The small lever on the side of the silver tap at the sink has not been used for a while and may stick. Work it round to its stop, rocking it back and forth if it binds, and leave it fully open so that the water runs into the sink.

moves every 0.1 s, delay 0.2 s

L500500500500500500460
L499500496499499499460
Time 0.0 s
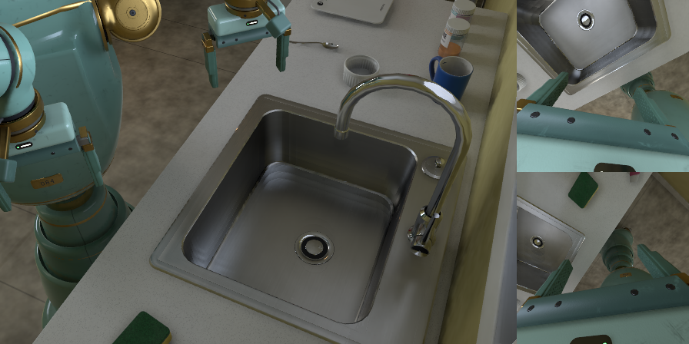C549 R430631356499600498407499464110e358581349 L495633420504600502406504465110e479563488

L498500491498497498460e504500495
L498501486498496496468e509502493
L499503483497495495500e512503491
L499504481497494495500e512503489
L500503480496493494500e512502487
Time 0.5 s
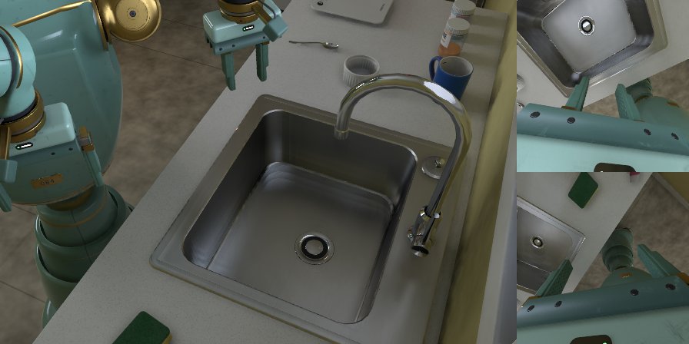C549 R430631356499600498407499464110e358581349 L495634414509600499409508460045e482564485

L501503478495492494500e512502486
R499499501 L503503477495492493500e511500483
L506504476495491492500e510500479
L507505475495490492500e509499477
L509505474494490492500e510501476
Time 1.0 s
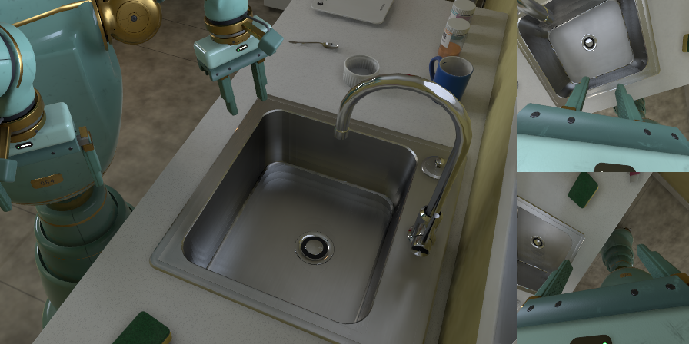C549 R430631357499600498407499464110e358581349 L496636402522597494418515445045e488564475

L511505474494490491500e512503476
L514506476494490491500e513505475
L517507476494489491500e513507475
R500500500 L520507476493489490500e512509474
L522507477493489489500e512510475
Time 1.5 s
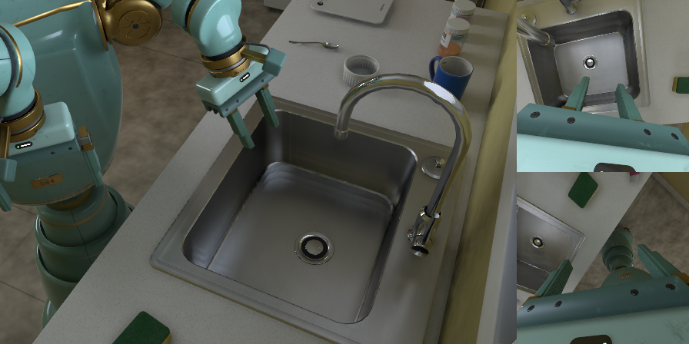C549 R430631357499600498407499464110e358581349 L502640388539592491434521428045e494565460

L524507479493489489500e512511475
L525508480493488490500e512513475
L526509482493488490500e512516476
L529510484494488489500e510515477
L529510486494489489500e508514478
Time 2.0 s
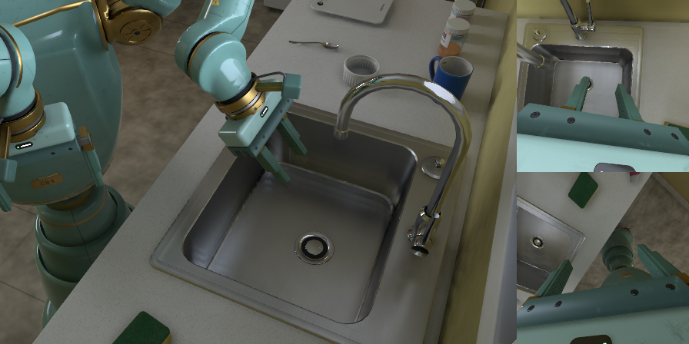C549 R430631356499600498407499464110e358581349 L515645376558581492456522413045e501572446

L529509487494489489500e507514479
L529509489494489490500e507516481
L528510492494489490500e505514482
L527509494494490490500e504513484
L526508496495491491500e506516487
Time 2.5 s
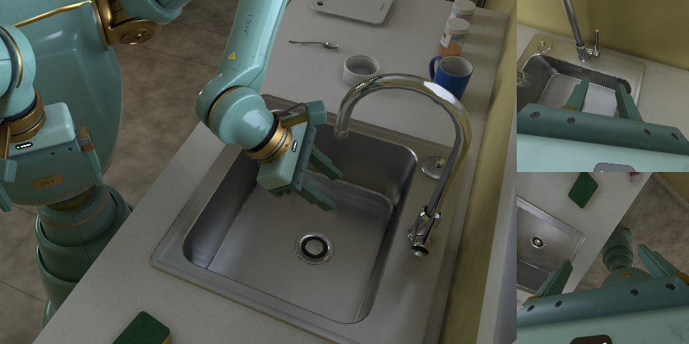C549 R430631356499600498407499464110e358581349 L531651369573568498481518404045e504580434

L525508498495491491500e505515488
L523507499495491492500e504514488
L521506499496492493500e505516490
L520507501496492493500e504515491
L518507502496493493500e502511491
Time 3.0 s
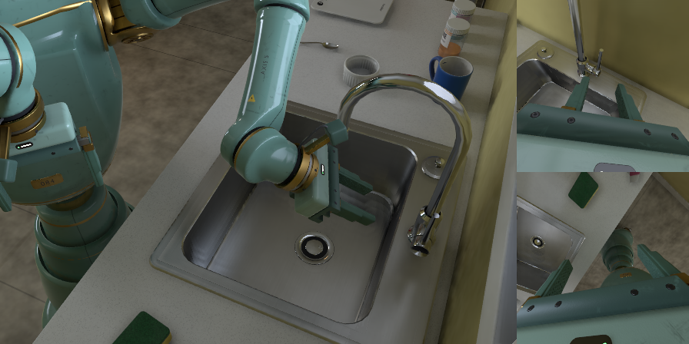C549 R430631356499600498407499464110e358581349 L544656366582557506500510401045e507588427

L516505501497494494500
L513505502497495495500
L511505502498496496500
L508503501498497497500
hold
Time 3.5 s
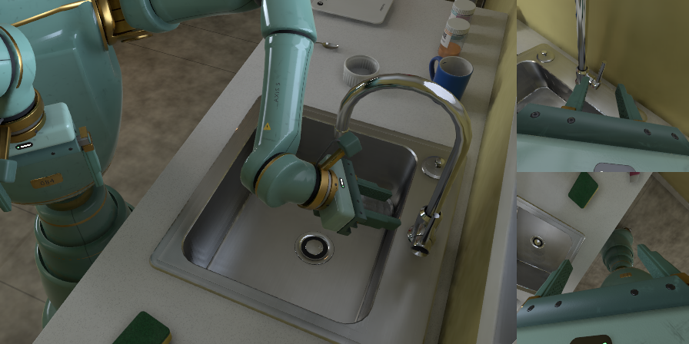C549 R430631356499600498407499464110e358581349 L553660367586549513512504401045e507593422

hold
hold
hold
L504501501501501500500
L508504501
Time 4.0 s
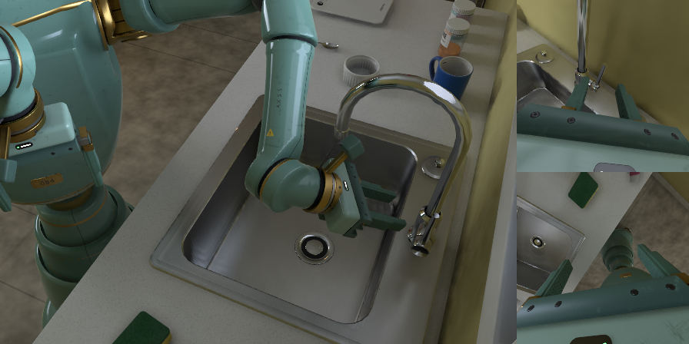C549 R430631356499600498407499464110e358581349 L554660367587548513514503401045e507593422

L510506501501501500500
L512507501501502500500
L515507502501502499500
L517508503501502499500
L518509503501502500500
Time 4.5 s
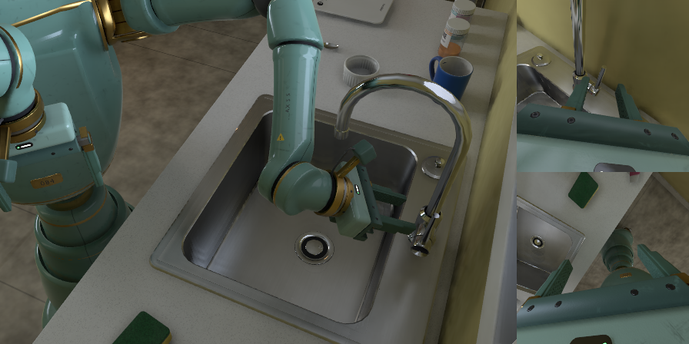C549 R430631356499600498407499464110e358581349 L560664368588547512511505401045e509596422

L518509502501503500500
L516509501
L514508501501502500500
L511506501
L508503502500501499500
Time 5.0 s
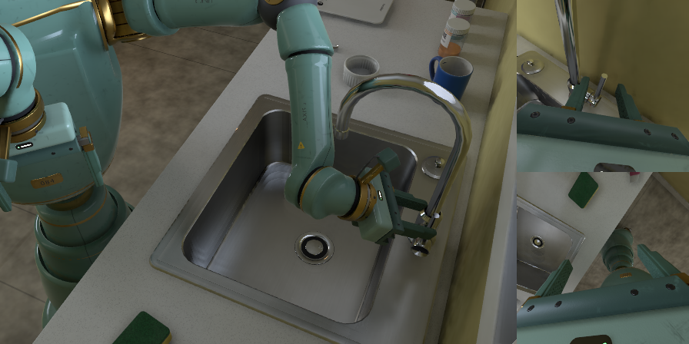C549 R430631356499600498407499464110e358581349 L570669369588547510507507401045e511601423

L504501501500501499500
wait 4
L499499501
hold
hold
L503500500
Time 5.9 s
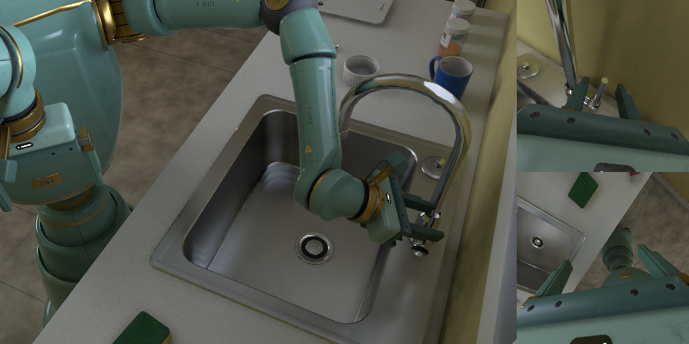C549 R430631356499600498407499464110e358581349 L572670369588546509506508400045e511602423

L506502500
L508503500
L510503501
L509503501
L507502501
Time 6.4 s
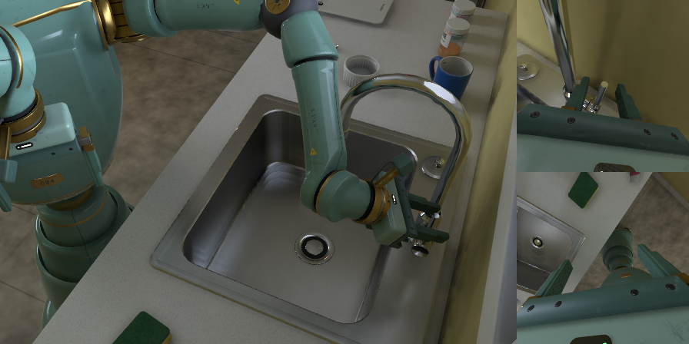C549 R430631356499600498407499464110e358581349 L576671369588546509506508400045e511604423

hold
hold
hold
L500500501500500500460
L500500500500500500460
L500500500500500500460
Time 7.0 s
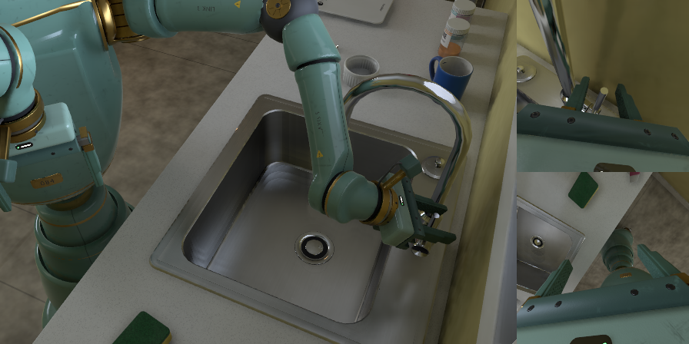C549 R430631356499600498407499464110e358581349 L578672369588546509506508400045e511605422

hold
hold
L500499499
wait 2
L499499498500501500500
L499499497501502500500
L499500496502503501500
L498500495503503501500
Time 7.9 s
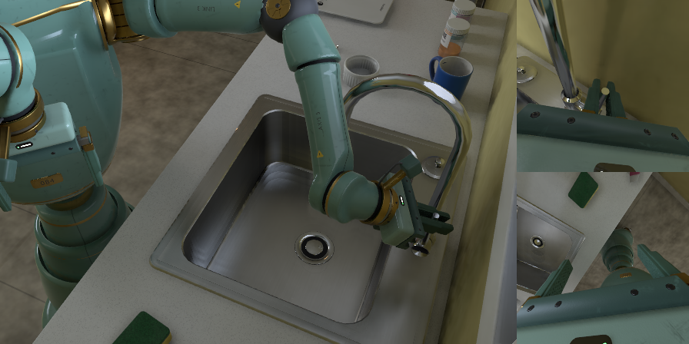C549 R430631357499600498407499464110e358581349 L578672369588546509506509401011e511605422

hold
hold
hold
L498499498500499500500
L498499500497497500500
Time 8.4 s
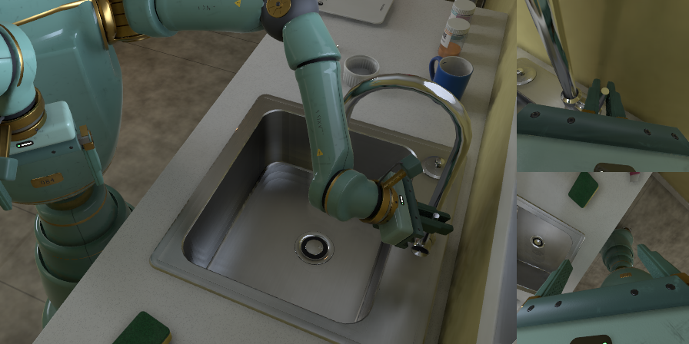C549 R430631357499600498407499464110e358581349 L578672369589546508504510401011e511605423

L497500501496497500500
L496500500496498500500
L495500500
L494500500496499501500
hold
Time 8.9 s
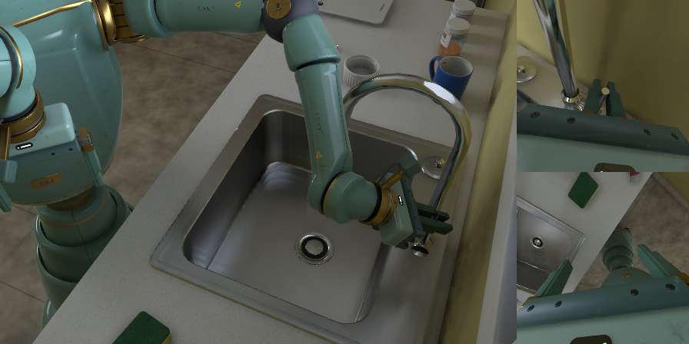C549 R430631356499600498407499464110e358581349 L577672370589545509507507400011e511605422

hold
hold
hold
hold
L497500499
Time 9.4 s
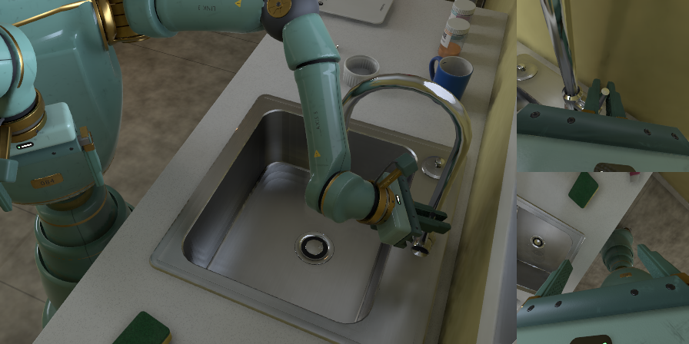C549 R430631357499600498407499464110e358581349 L577672370589545509507506400011e511605423

hold
hold
L498500500
hold
hold
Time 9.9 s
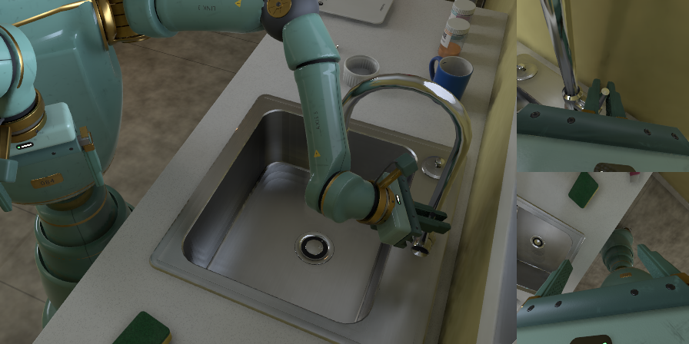C549 R430631356499600498407499464110e358581349 L577672370589545509507506400011e511605423

hold
hold
hold
hold
hold
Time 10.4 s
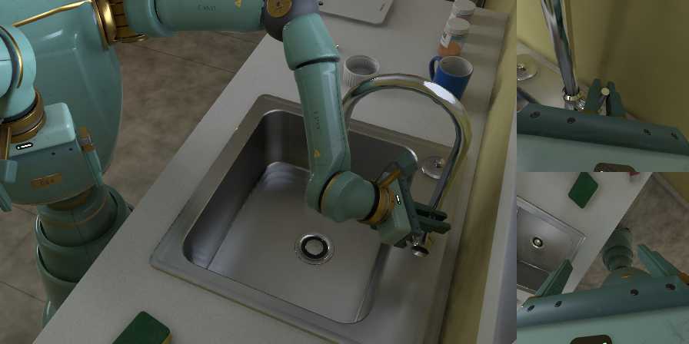C549 R430631356499600498407499464110e358581349 L577672370589545509507506400011e511605423

hold
hold
hold
hold
hold
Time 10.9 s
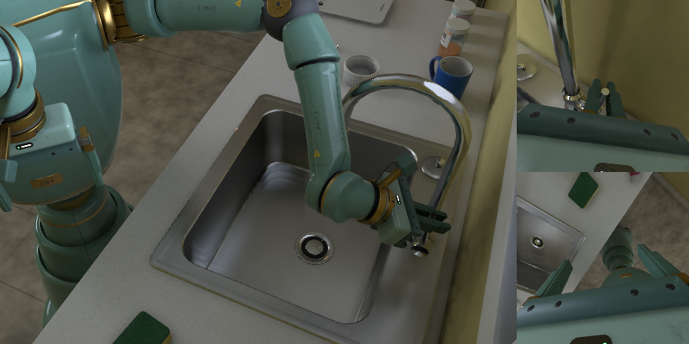C549 R430631356499600498407499464110e358581349 L577672370589545509507506400011e511605423

hold
hold
hold
hold
hold
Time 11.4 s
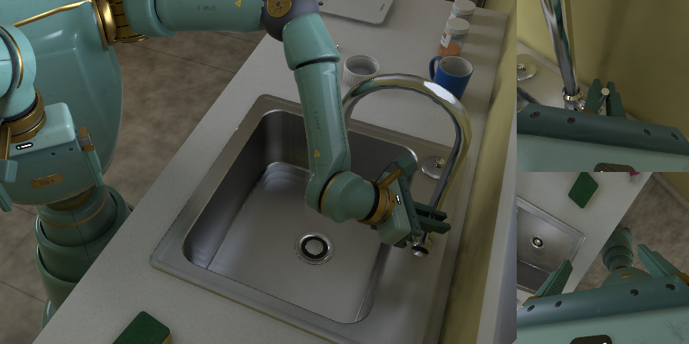C549 R430631356499600498407499464110e358581349 L577672370589545509507506400011e511605423

hold
hold
hold
hold
hold
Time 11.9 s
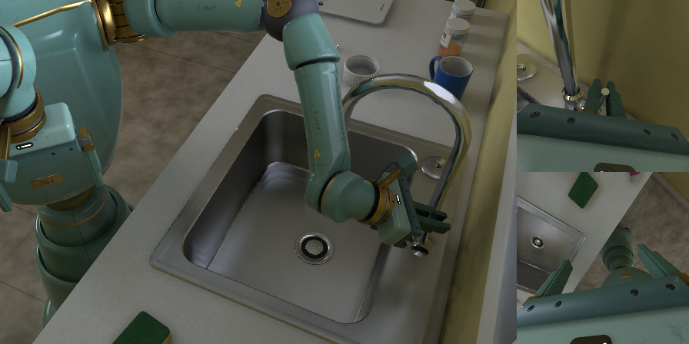C549 R430631356499600498407499464110e358581349 L577672370589545509507506400011e511605423

hold
L496500500497500501500
L494500501495500500500
L493500501495500500500
L493501501495501500500
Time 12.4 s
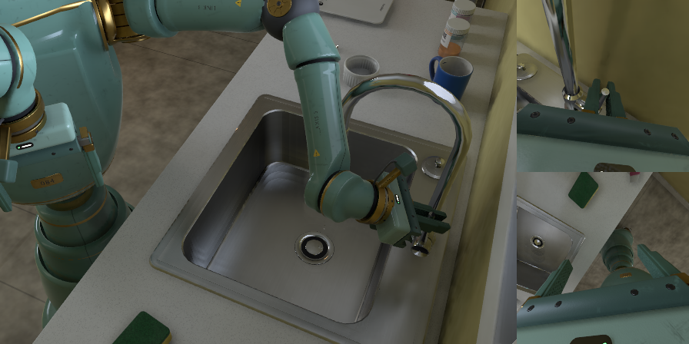C549 R430631356499600498407499464110e358581349 L576672370589544508507504400011e512604424

hold
hold
hold
hold
L496501500496500501500
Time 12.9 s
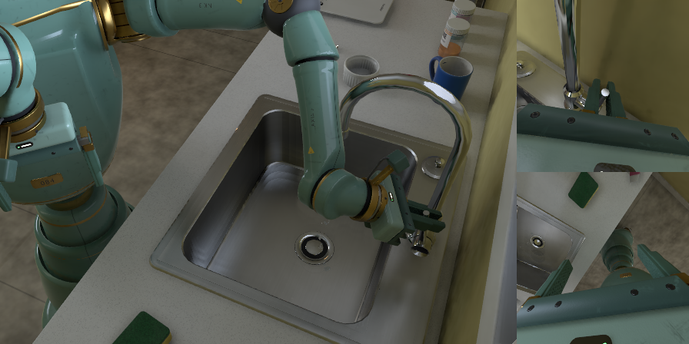C549 R430631357499600498407499464110e358581349 L575672370590544506506502400011e512604425

L494501501495501500500
L493502501495502500500
L493502501495502500500
hold
L497501499
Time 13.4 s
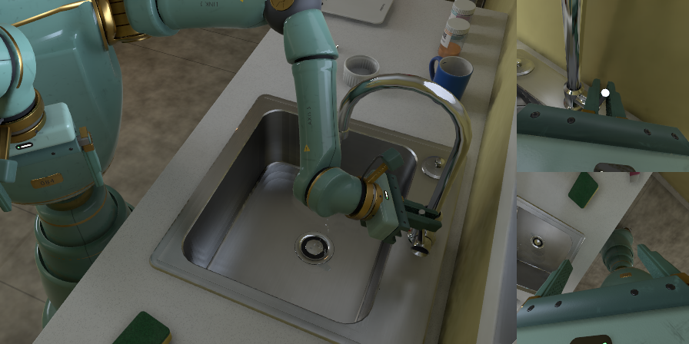C549 R430631357499600498407499464110e358581349 L573673371591542503504498400011e513604427

hold
hold
L496502500497501501500
L494502500496503501500
L493503500496503501500
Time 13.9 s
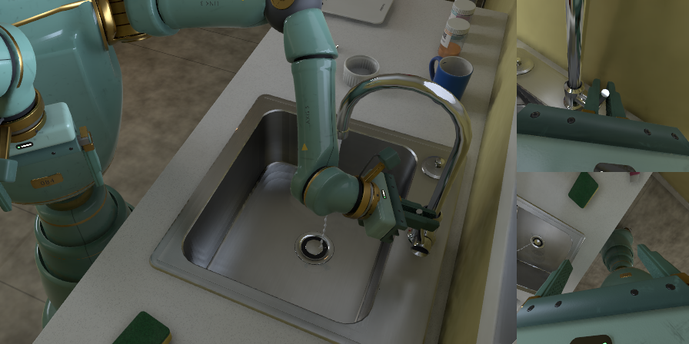C549 R430631357499600498407499464110e358581349 L573673371591542502504497400011e513604427

L494503500496503500500
L495502500
hold
hold
L496502500497502501500
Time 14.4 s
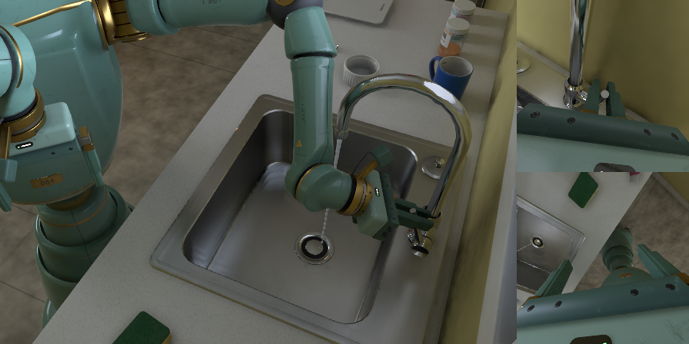C549 R430631357499600498407499464110e358581349 L571673372591540498500495400011e514604429

L494502500496503500500
L494502500497504500500
L494503500497504501500
hold
hold
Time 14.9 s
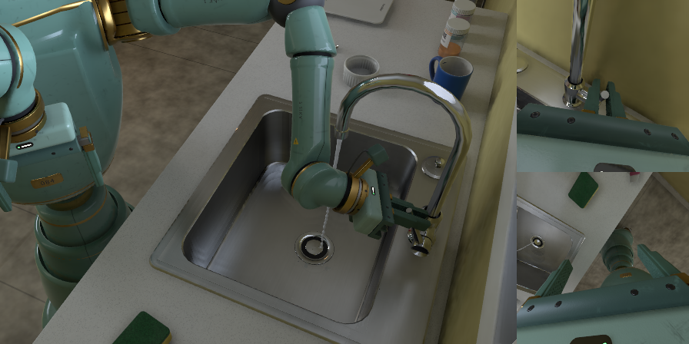C549 R430631357499600498407499464110e358581349 L570674372592539493495493400011e514604431

hold
hold
hold
L496502500497502501500
L494503501497504500500
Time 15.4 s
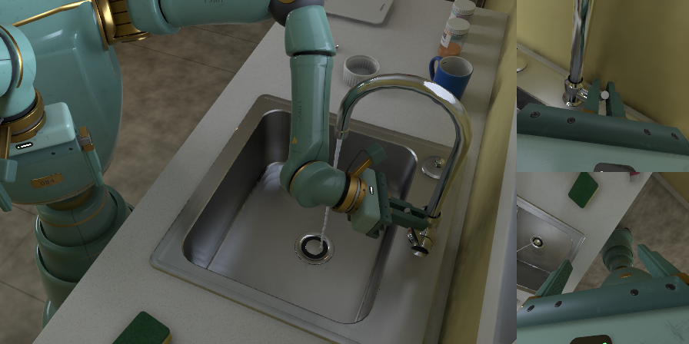C549 R430631357499600498407499464110e358581349 L570674372592539493495493400011e514604432

L493504501497505500500e504506510
L493503500497504501500
hold
hold
L497501499498502501500
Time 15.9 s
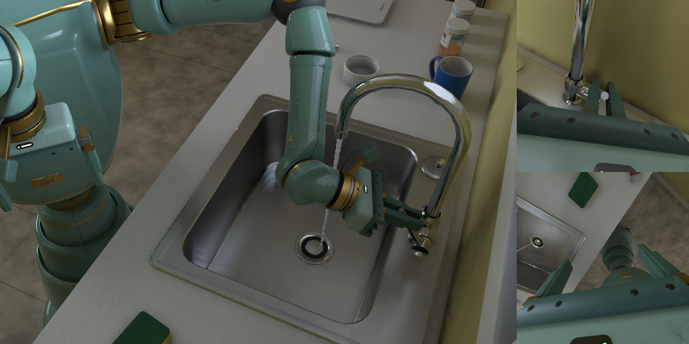C549 R430631357499600498407499464110e358581349 L568675372592537488490492401011e515605434

hold
hold
L496502500498503501500
L495503500498504500500
L494504501498505500500
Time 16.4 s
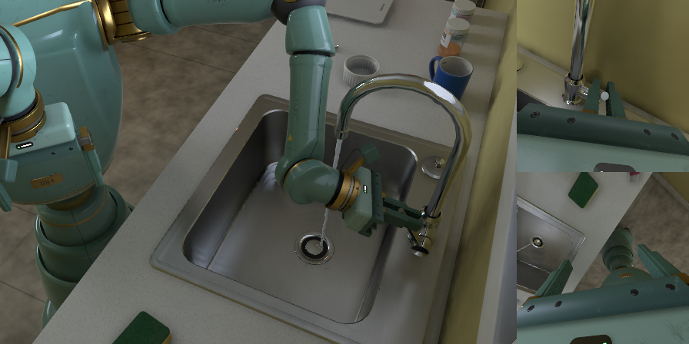C549 R430631356499600498407499464110e358581349 L568675372592536487489492401011e515606435

L494505500499505500500
L496504500
L497503500498502502500
hold
hold
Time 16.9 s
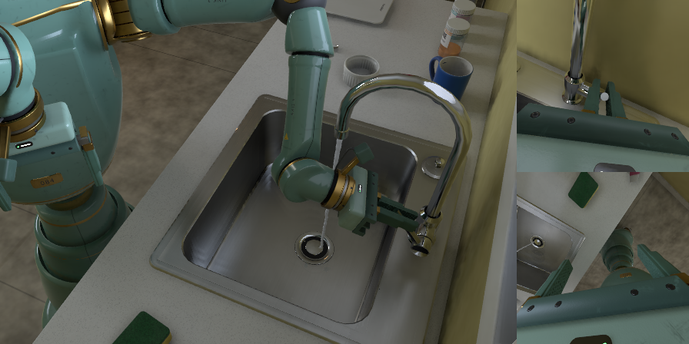C549 R430631357499600498407499464110e358581349 L566676373592534483484493402011e516606436

L497504500499503501500
L495505500500505500500
L494506500500505500500
L495506500499505501500
hold
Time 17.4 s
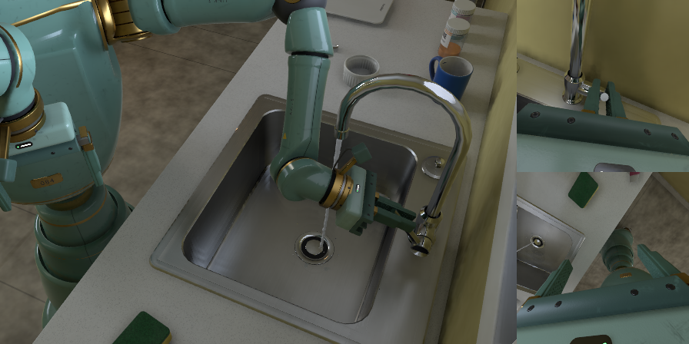C549 R430631357499600498407499464110e358581349 L565677373592532480480495402011e516607437

hold
L499502500497499503500
L502499499496495505500
L506496497496493505500
L509494496497492504500
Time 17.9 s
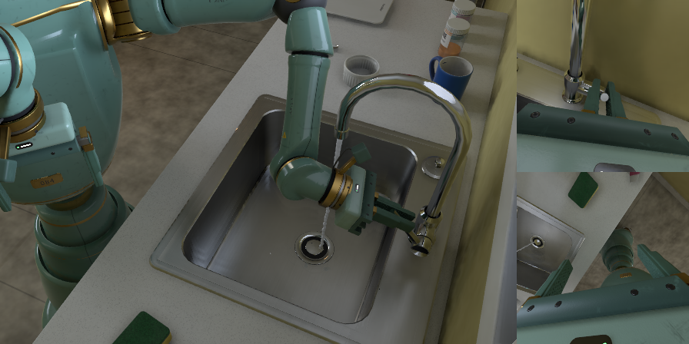C549 R429631357499600498407499464110e358581349 L566677373592535482483493402011e516607437

L510493496499493502500
L510494496500495501500
L507495497500497500500
R500500500 L503497498499499498500
L500499499498503497500
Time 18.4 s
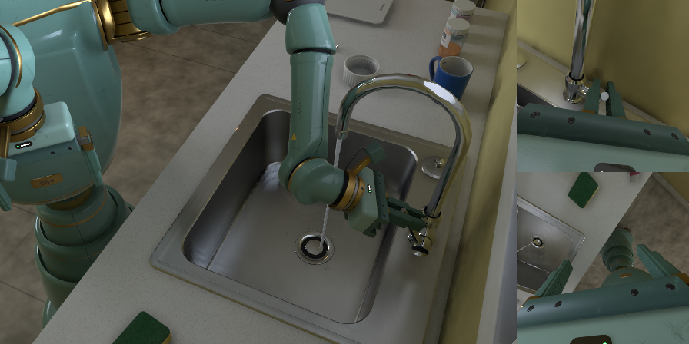C549 R430631357499600498407499464110e358581349 L569675372591542492495492400011e515605433

L496501500498506497500
L493504500498507496500
L492506500498508497500
L492507500499508499500
L492507500499507500500
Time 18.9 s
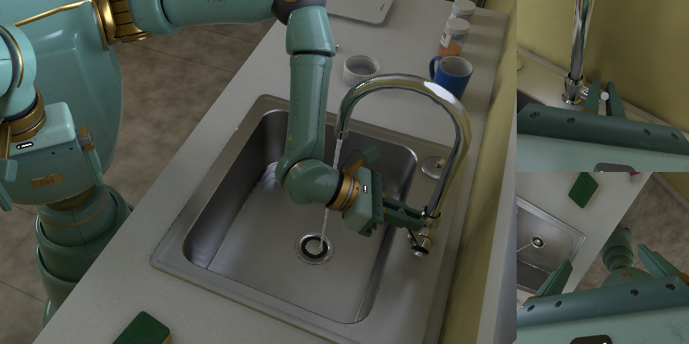C549 R430631357499600498407499464110e358581349 L567675373592535485486493401011e516606435

L493506500499506500500
L493506500499506500500
hold
hold
L498502500497499503500
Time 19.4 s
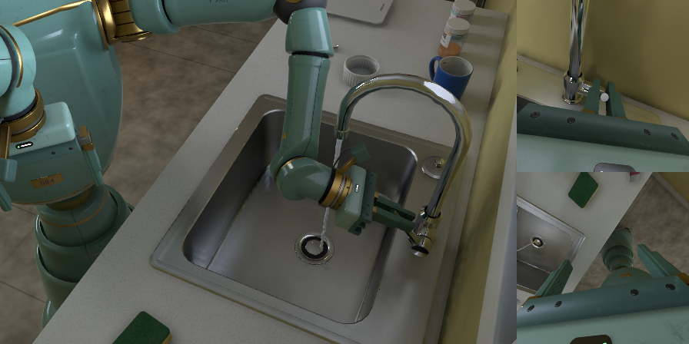C549 R430631357499600498407499464110e358581349 L565677373592532479479496402011e516607437

L501500499496495505500
L506496498496493506500
L510493496498491506500
L512491495500491503500
L512492496501492501500
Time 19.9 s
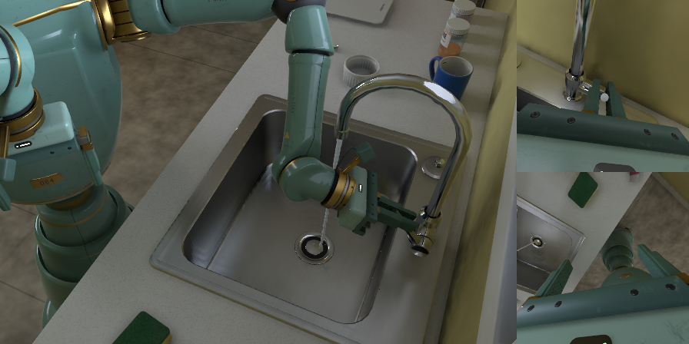C549 R429631357499600498407499464110e358581349 L567676373591540487490491401011e515606435

L510493496501494500500
hold
L500498499499501497500
L496500500498505496500
L492502501497507496500
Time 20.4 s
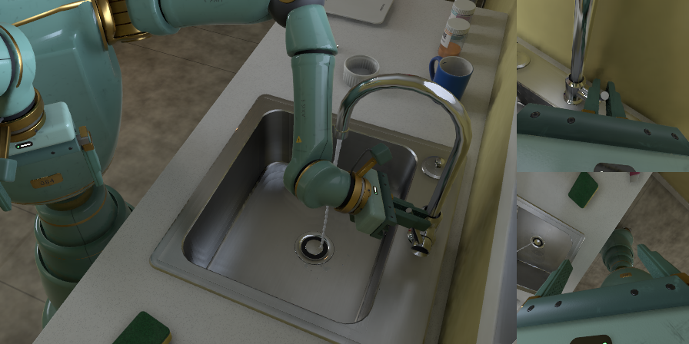C549 R430631357499600498407499464110e358581349 L570674372591542496499493400011e514605432

L490504502497509497500
L489506502498509498500
L490506502499508499500
L491506501499508499500
L492505501500507500500
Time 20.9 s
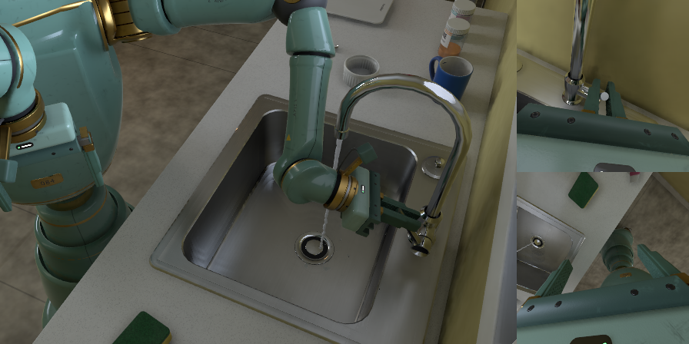C549 R430631357499600498407499464110e358581349 L566676373592534483484494401011e516607436

L493505501500505501500
L494505501499504501500
hold
hold
L497502500497499503500
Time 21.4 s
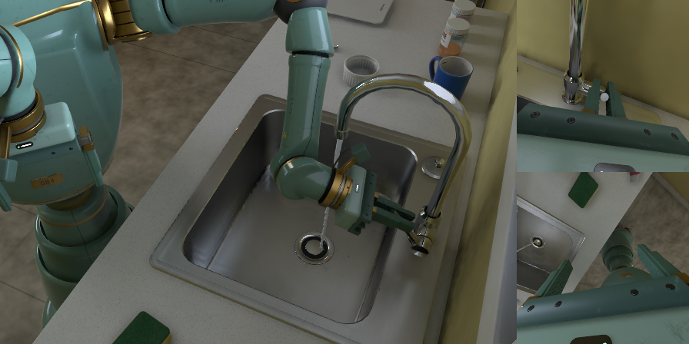C549 R430631357499600498407499464110e358581349 L565677373592532478478496402011e516607437

L501499500496495505500
L505495498496492506500
L509492497497491505500
L511491496500491503500
L512492496501491502500
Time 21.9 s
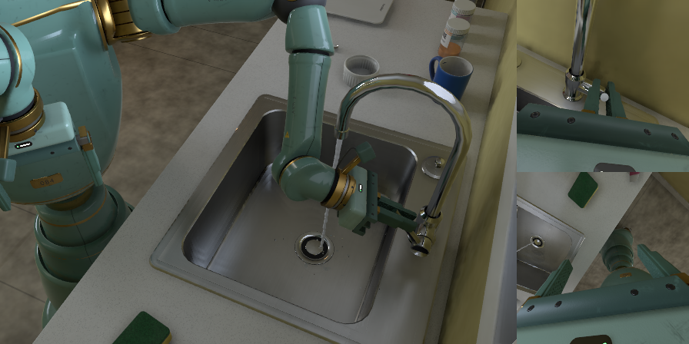C549 R430631357499600498407499464110e358581349 L567676373591540487490491401011e516606436

L509494496501494500500
L505496497501497499500
L501498499500501498500
L496501500498505496500
L493503501497507496500
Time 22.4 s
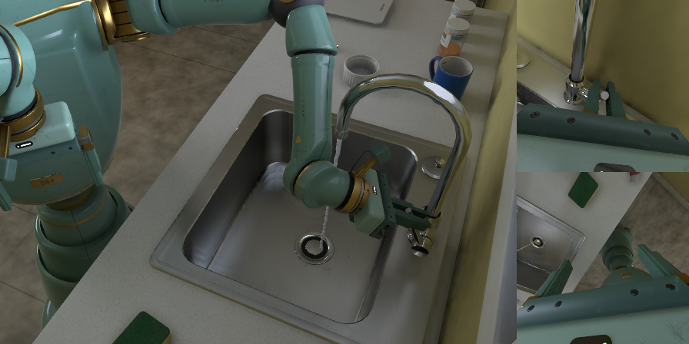C549 R430631357499600498407499464110e358581349 L570674372591542496498493400011e515605432

L491505501498508497500
L490507501498509498500
L490507501499509499500
L492507501500508499500e502502508
L493506500499507500500e501499506
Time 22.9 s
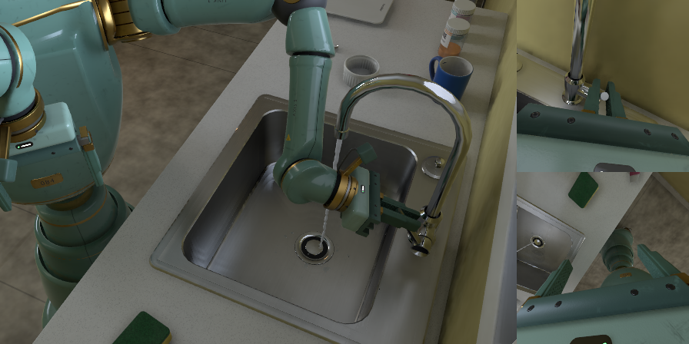C549 R430631357499600498407499464110e358581349 L566676373592534483484494401011e516607436

L494506500499505501500e501500505
L495505500499504501500e502503507
Le502504506
L495505501
hold
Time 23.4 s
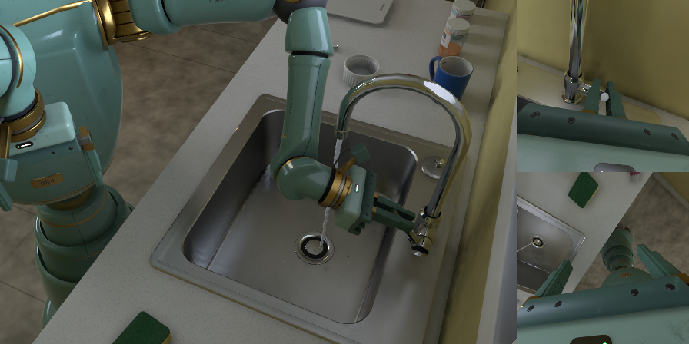C549 R430631357499600498407499464110e358581349 L565677373592532478479496402011e516607437

hold
L498502499497499503500
L502499498496495505500
L506496497496492506500
L510493496497491505500
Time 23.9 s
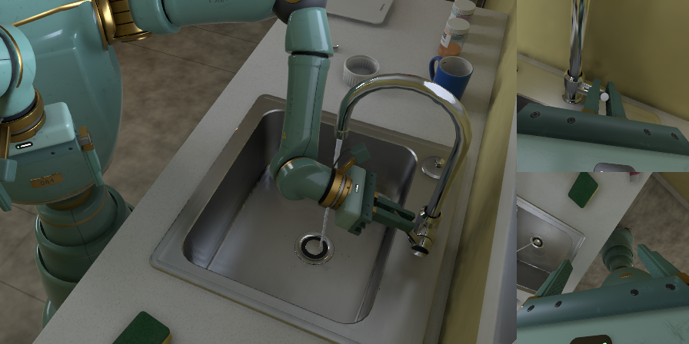C549 R429631357499600498407499464110e358581349 L565677373592535482483494402011e516607436

L512492495500491503500
L512492495501492502500
L509494496501494500500
L506496497
L500498499499501498500
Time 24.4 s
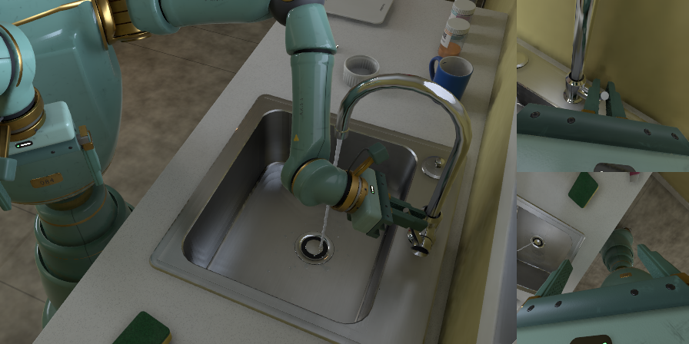C549 R430631357499600498407499464110e358581349 L570674372590543496499493400011e514605432

L496500500498505497500
L492503501497508496500
L490505501497509497500
L489506501498508498500
L490506501498508499500
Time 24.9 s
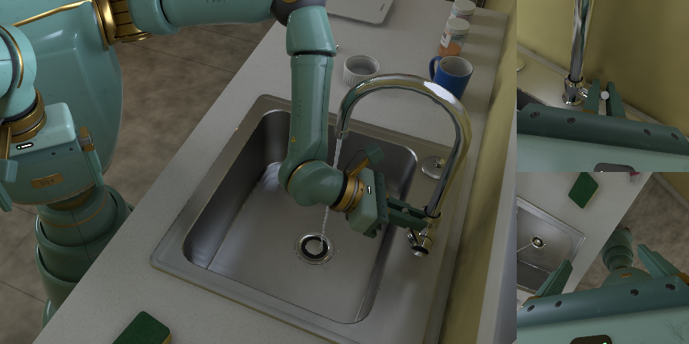C549 R430631357499600498407499464110e358581349 L568675372592537488490493401011e515606434

L491506501499508499500
L492506501500507500500
L494506500500505501500
L495505500499504501500
hold
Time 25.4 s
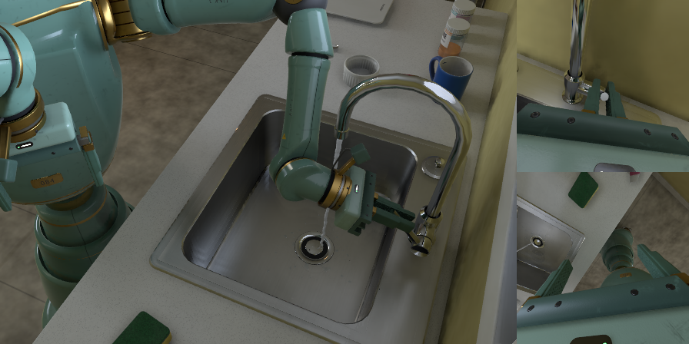C549 R430631357499600498407499464110e358581349 L565677373592532479479496402011e516607437

L495505501
hold
hold
hold
L498502500497499503500
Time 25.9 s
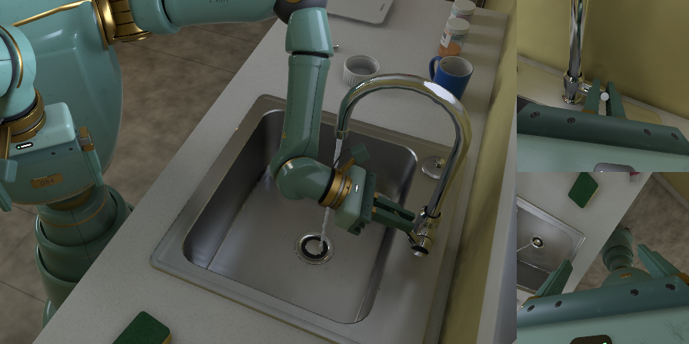C549 R430631357499600498407499464110e358581349 L565677373592532478479496402011e516607437

L501499500496495505500
L506496498496492506500
L511492497497490506500
L515491496500489504500
L516491496503490502500
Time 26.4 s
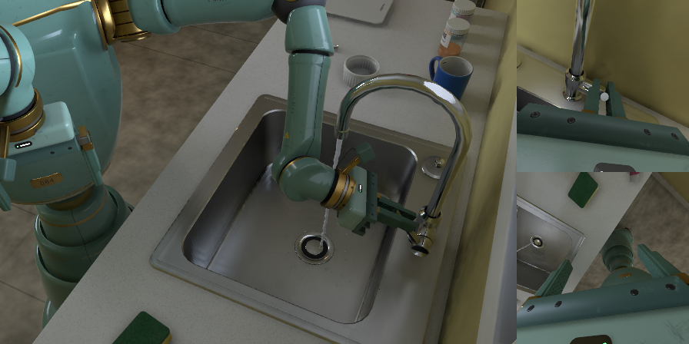C549 R429631357499600498407499464110e358581349 L567676373591540487490491401011e515606435

L515493496504491501500
L515494496505492501500
L513496496506495501500
L511497496505497501500
hold
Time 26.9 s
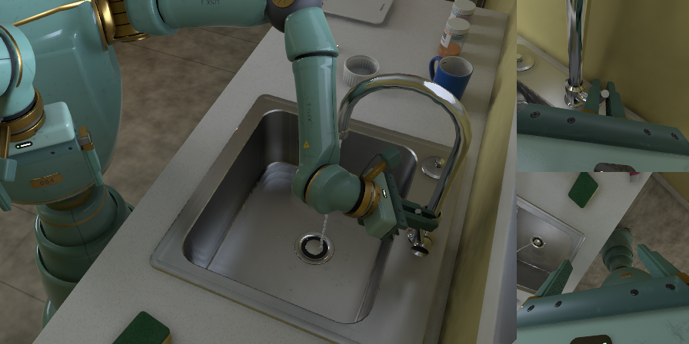C549 R430631357499600498407499464110e358581349 L574673371589546505506500400011e513605427

L503498499501500499500
L502498499
hold
L502498499
hold
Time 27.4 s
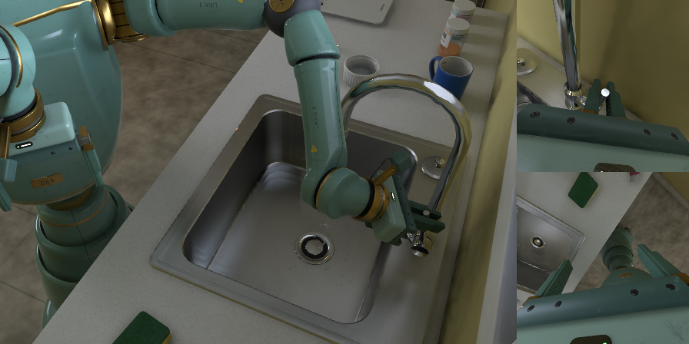C549 R430631357499600498407499464110e358581349 L575673370588547508507502400011e512605425

hold
L499499500498501498500
L495499501496502496500
L491500502494504496500
L487502503493506497500
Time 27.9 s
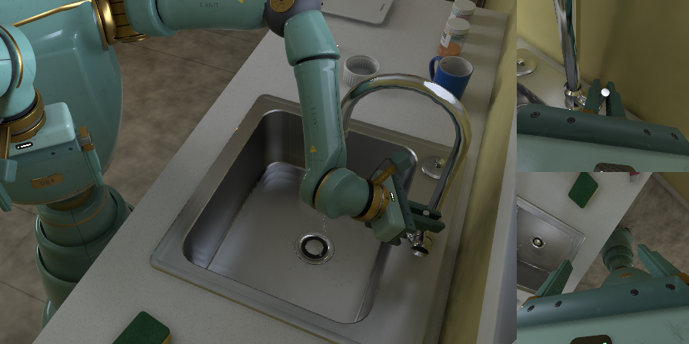C549 R430631356499600498407499464110e358581349 L574673371590544506506500400011e513605426

L485504503492508498500
L485505502493510498500
L486506502495510499500
L488506502496509499500
L490506501498509499500e503503510
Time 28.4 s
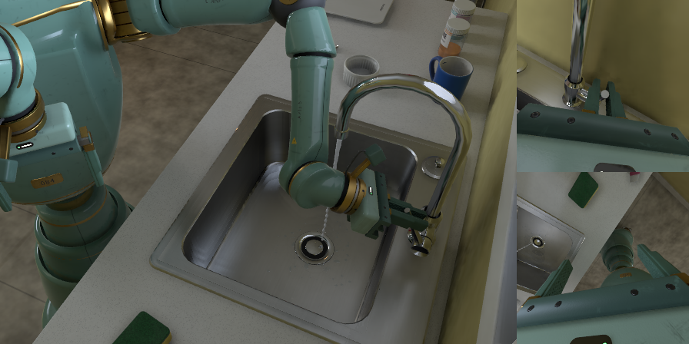C549 R430631357499600498407499464110e358581349 L568675372592537489491493401011e515605433

L491507501499508499500e502501508
L492507500499507500500
L494506500499506501500
L495506500499505501500
L495506501499504501500
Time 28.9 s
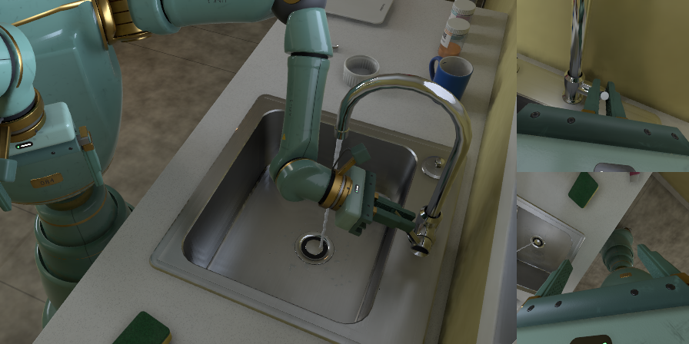C549 R430631357499600498407499464110e358581349 L565677373592532479479496402011e516606436

hold
L495506501
hold
hold
hold
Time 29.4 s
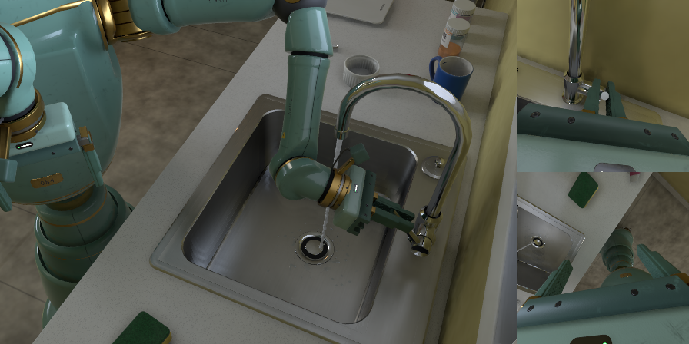C549 R430631357499600498407499464110e358581349 L565677373592532478478497403011e516606436

hold
hold
hold
hold
hold
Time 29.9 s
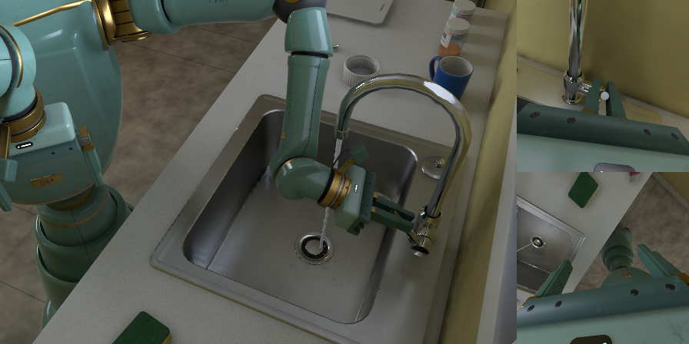C549 R430631357499600498407499464110e358581349 L565677373592532478478496403011e516606436

hold
hold
hold
hold
hold
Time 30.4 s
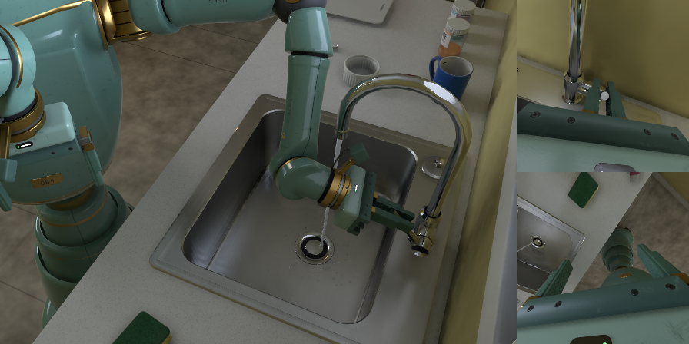C549 R430631357499600498407499464110e358581349 L565677373592532478478496403011e516606436

hold
hold
hold
hold
hold
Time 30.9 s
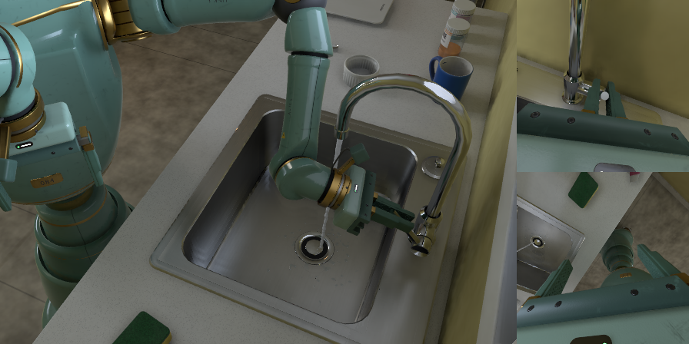C549 R430631357499600498407499464110e358581349 L565677373592532478478496403011e516606436

hold
hold
hold
hold
L496504500498501502540
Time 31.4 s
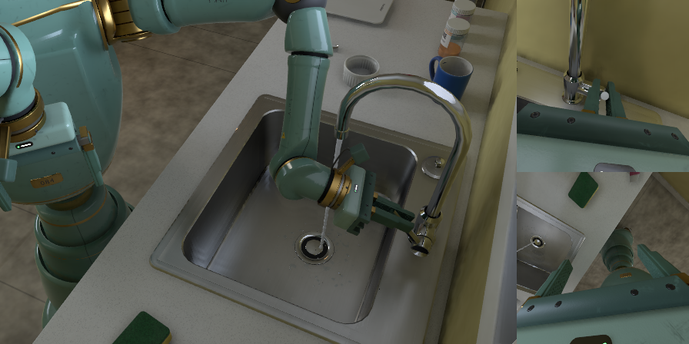C549 R430631357499600498407499464110e358581349 L565677373592532478478496403011e516606436

L498503500497500503540
L500499499497499502540
L501498500498499501515
hold
R499500500
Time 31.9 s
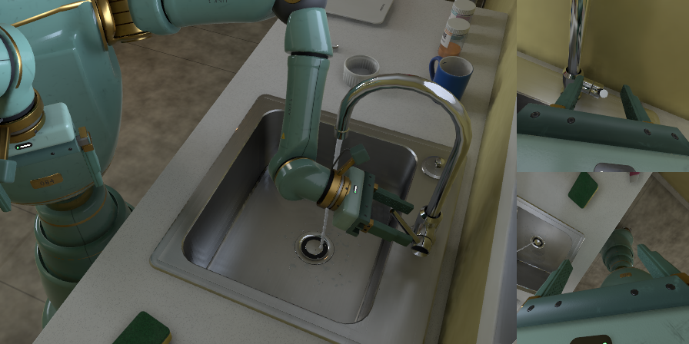C549 R430631356499600498407499464110e358581349 L565677372592534478479493402066e516606436

R499500500
hold
L499499501
L496497502501499501500
L493496502501498502500
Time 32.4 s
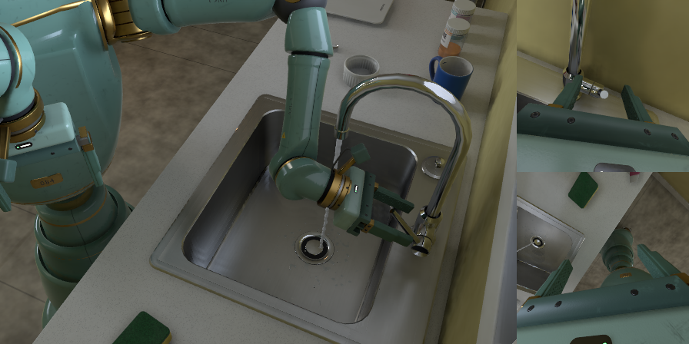C549 R430631356499600498407499464110e358581349 L565677373592534478479493402066e516606437

L490494502501498502500
L487493502502498502500
L485492502502497502500
L482490500502497502500
L480489499502497503500
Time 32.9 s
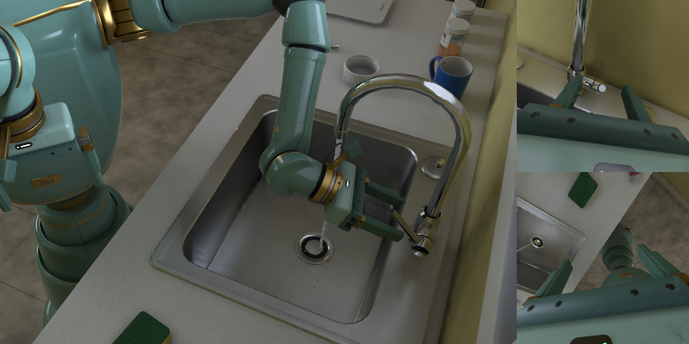C549 R430631356499600498407499464110e357581349 L559674374591538483483495402066e516604438

L480488498502496503500
L479487496502495503500
L477486493502496503500
L476486491502496503500
L476486490502496503500
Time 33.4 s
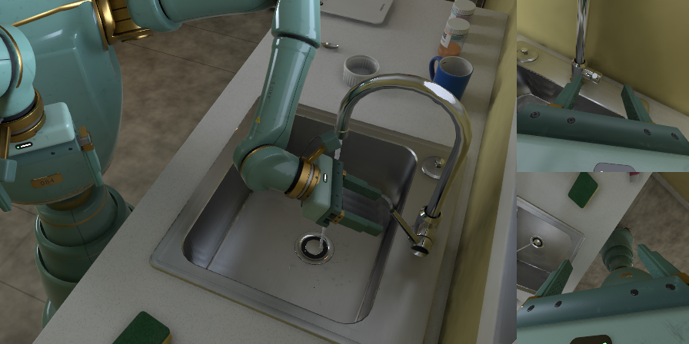C549 R430631356499600498407499464110e358581349 L547667372589544490490498400066e513598433

L477486489502496503500
L478486488502496503500
L481487488502497503500
L484489489502498502500e492494488
L487491491502498502500e496501491
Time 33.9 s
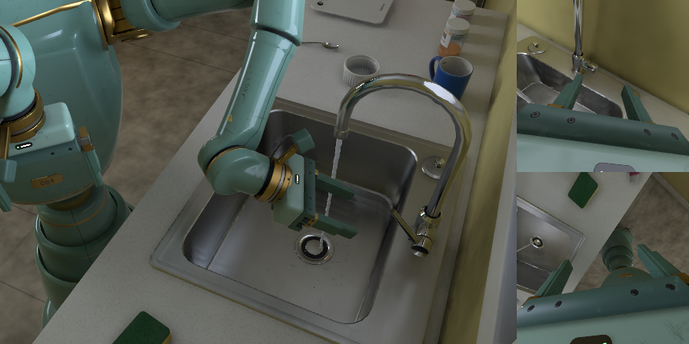C549 R430631356499600498407499464110e358581349 L534660365587549498497501400066e506590423

L490493493501498502500e497500494
L494495496
hold
hold
hold
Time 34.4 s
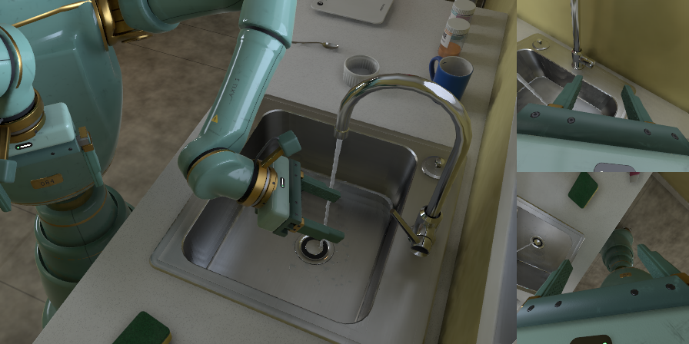C549 R429631356499600498407499464110e357581349 L530657362586551501500503400066e505589420

L500500500
hold
hold
hold
hold
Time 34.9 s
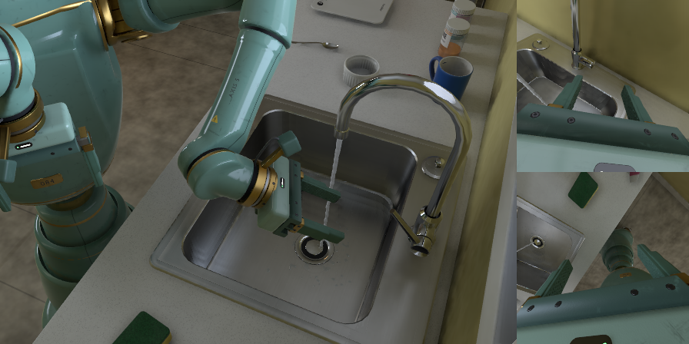C549 R430631356499600498407499464110e357581349 L530657362586551501500503400066e505589420

hold
hold
hold
hold
hold
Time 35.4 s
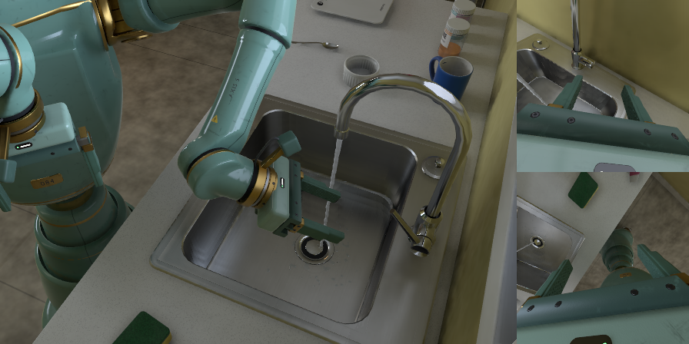C549 R430631356499600498407499464110e357581349 L530657362586551501499503400066e505589420

hold
hold
hold
hold
hold
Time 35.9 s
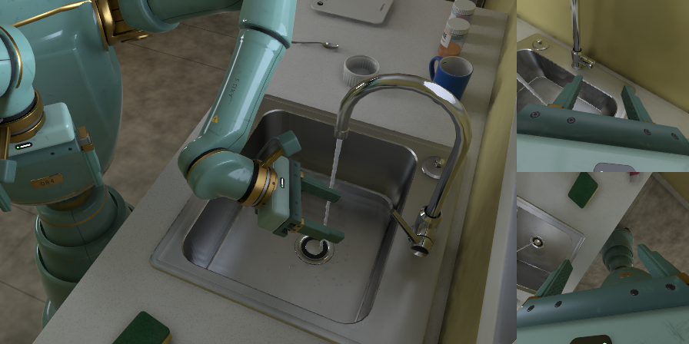C549 R430631356499600498407499464110e357581349 L530657362586551501499503400066e505589420

done
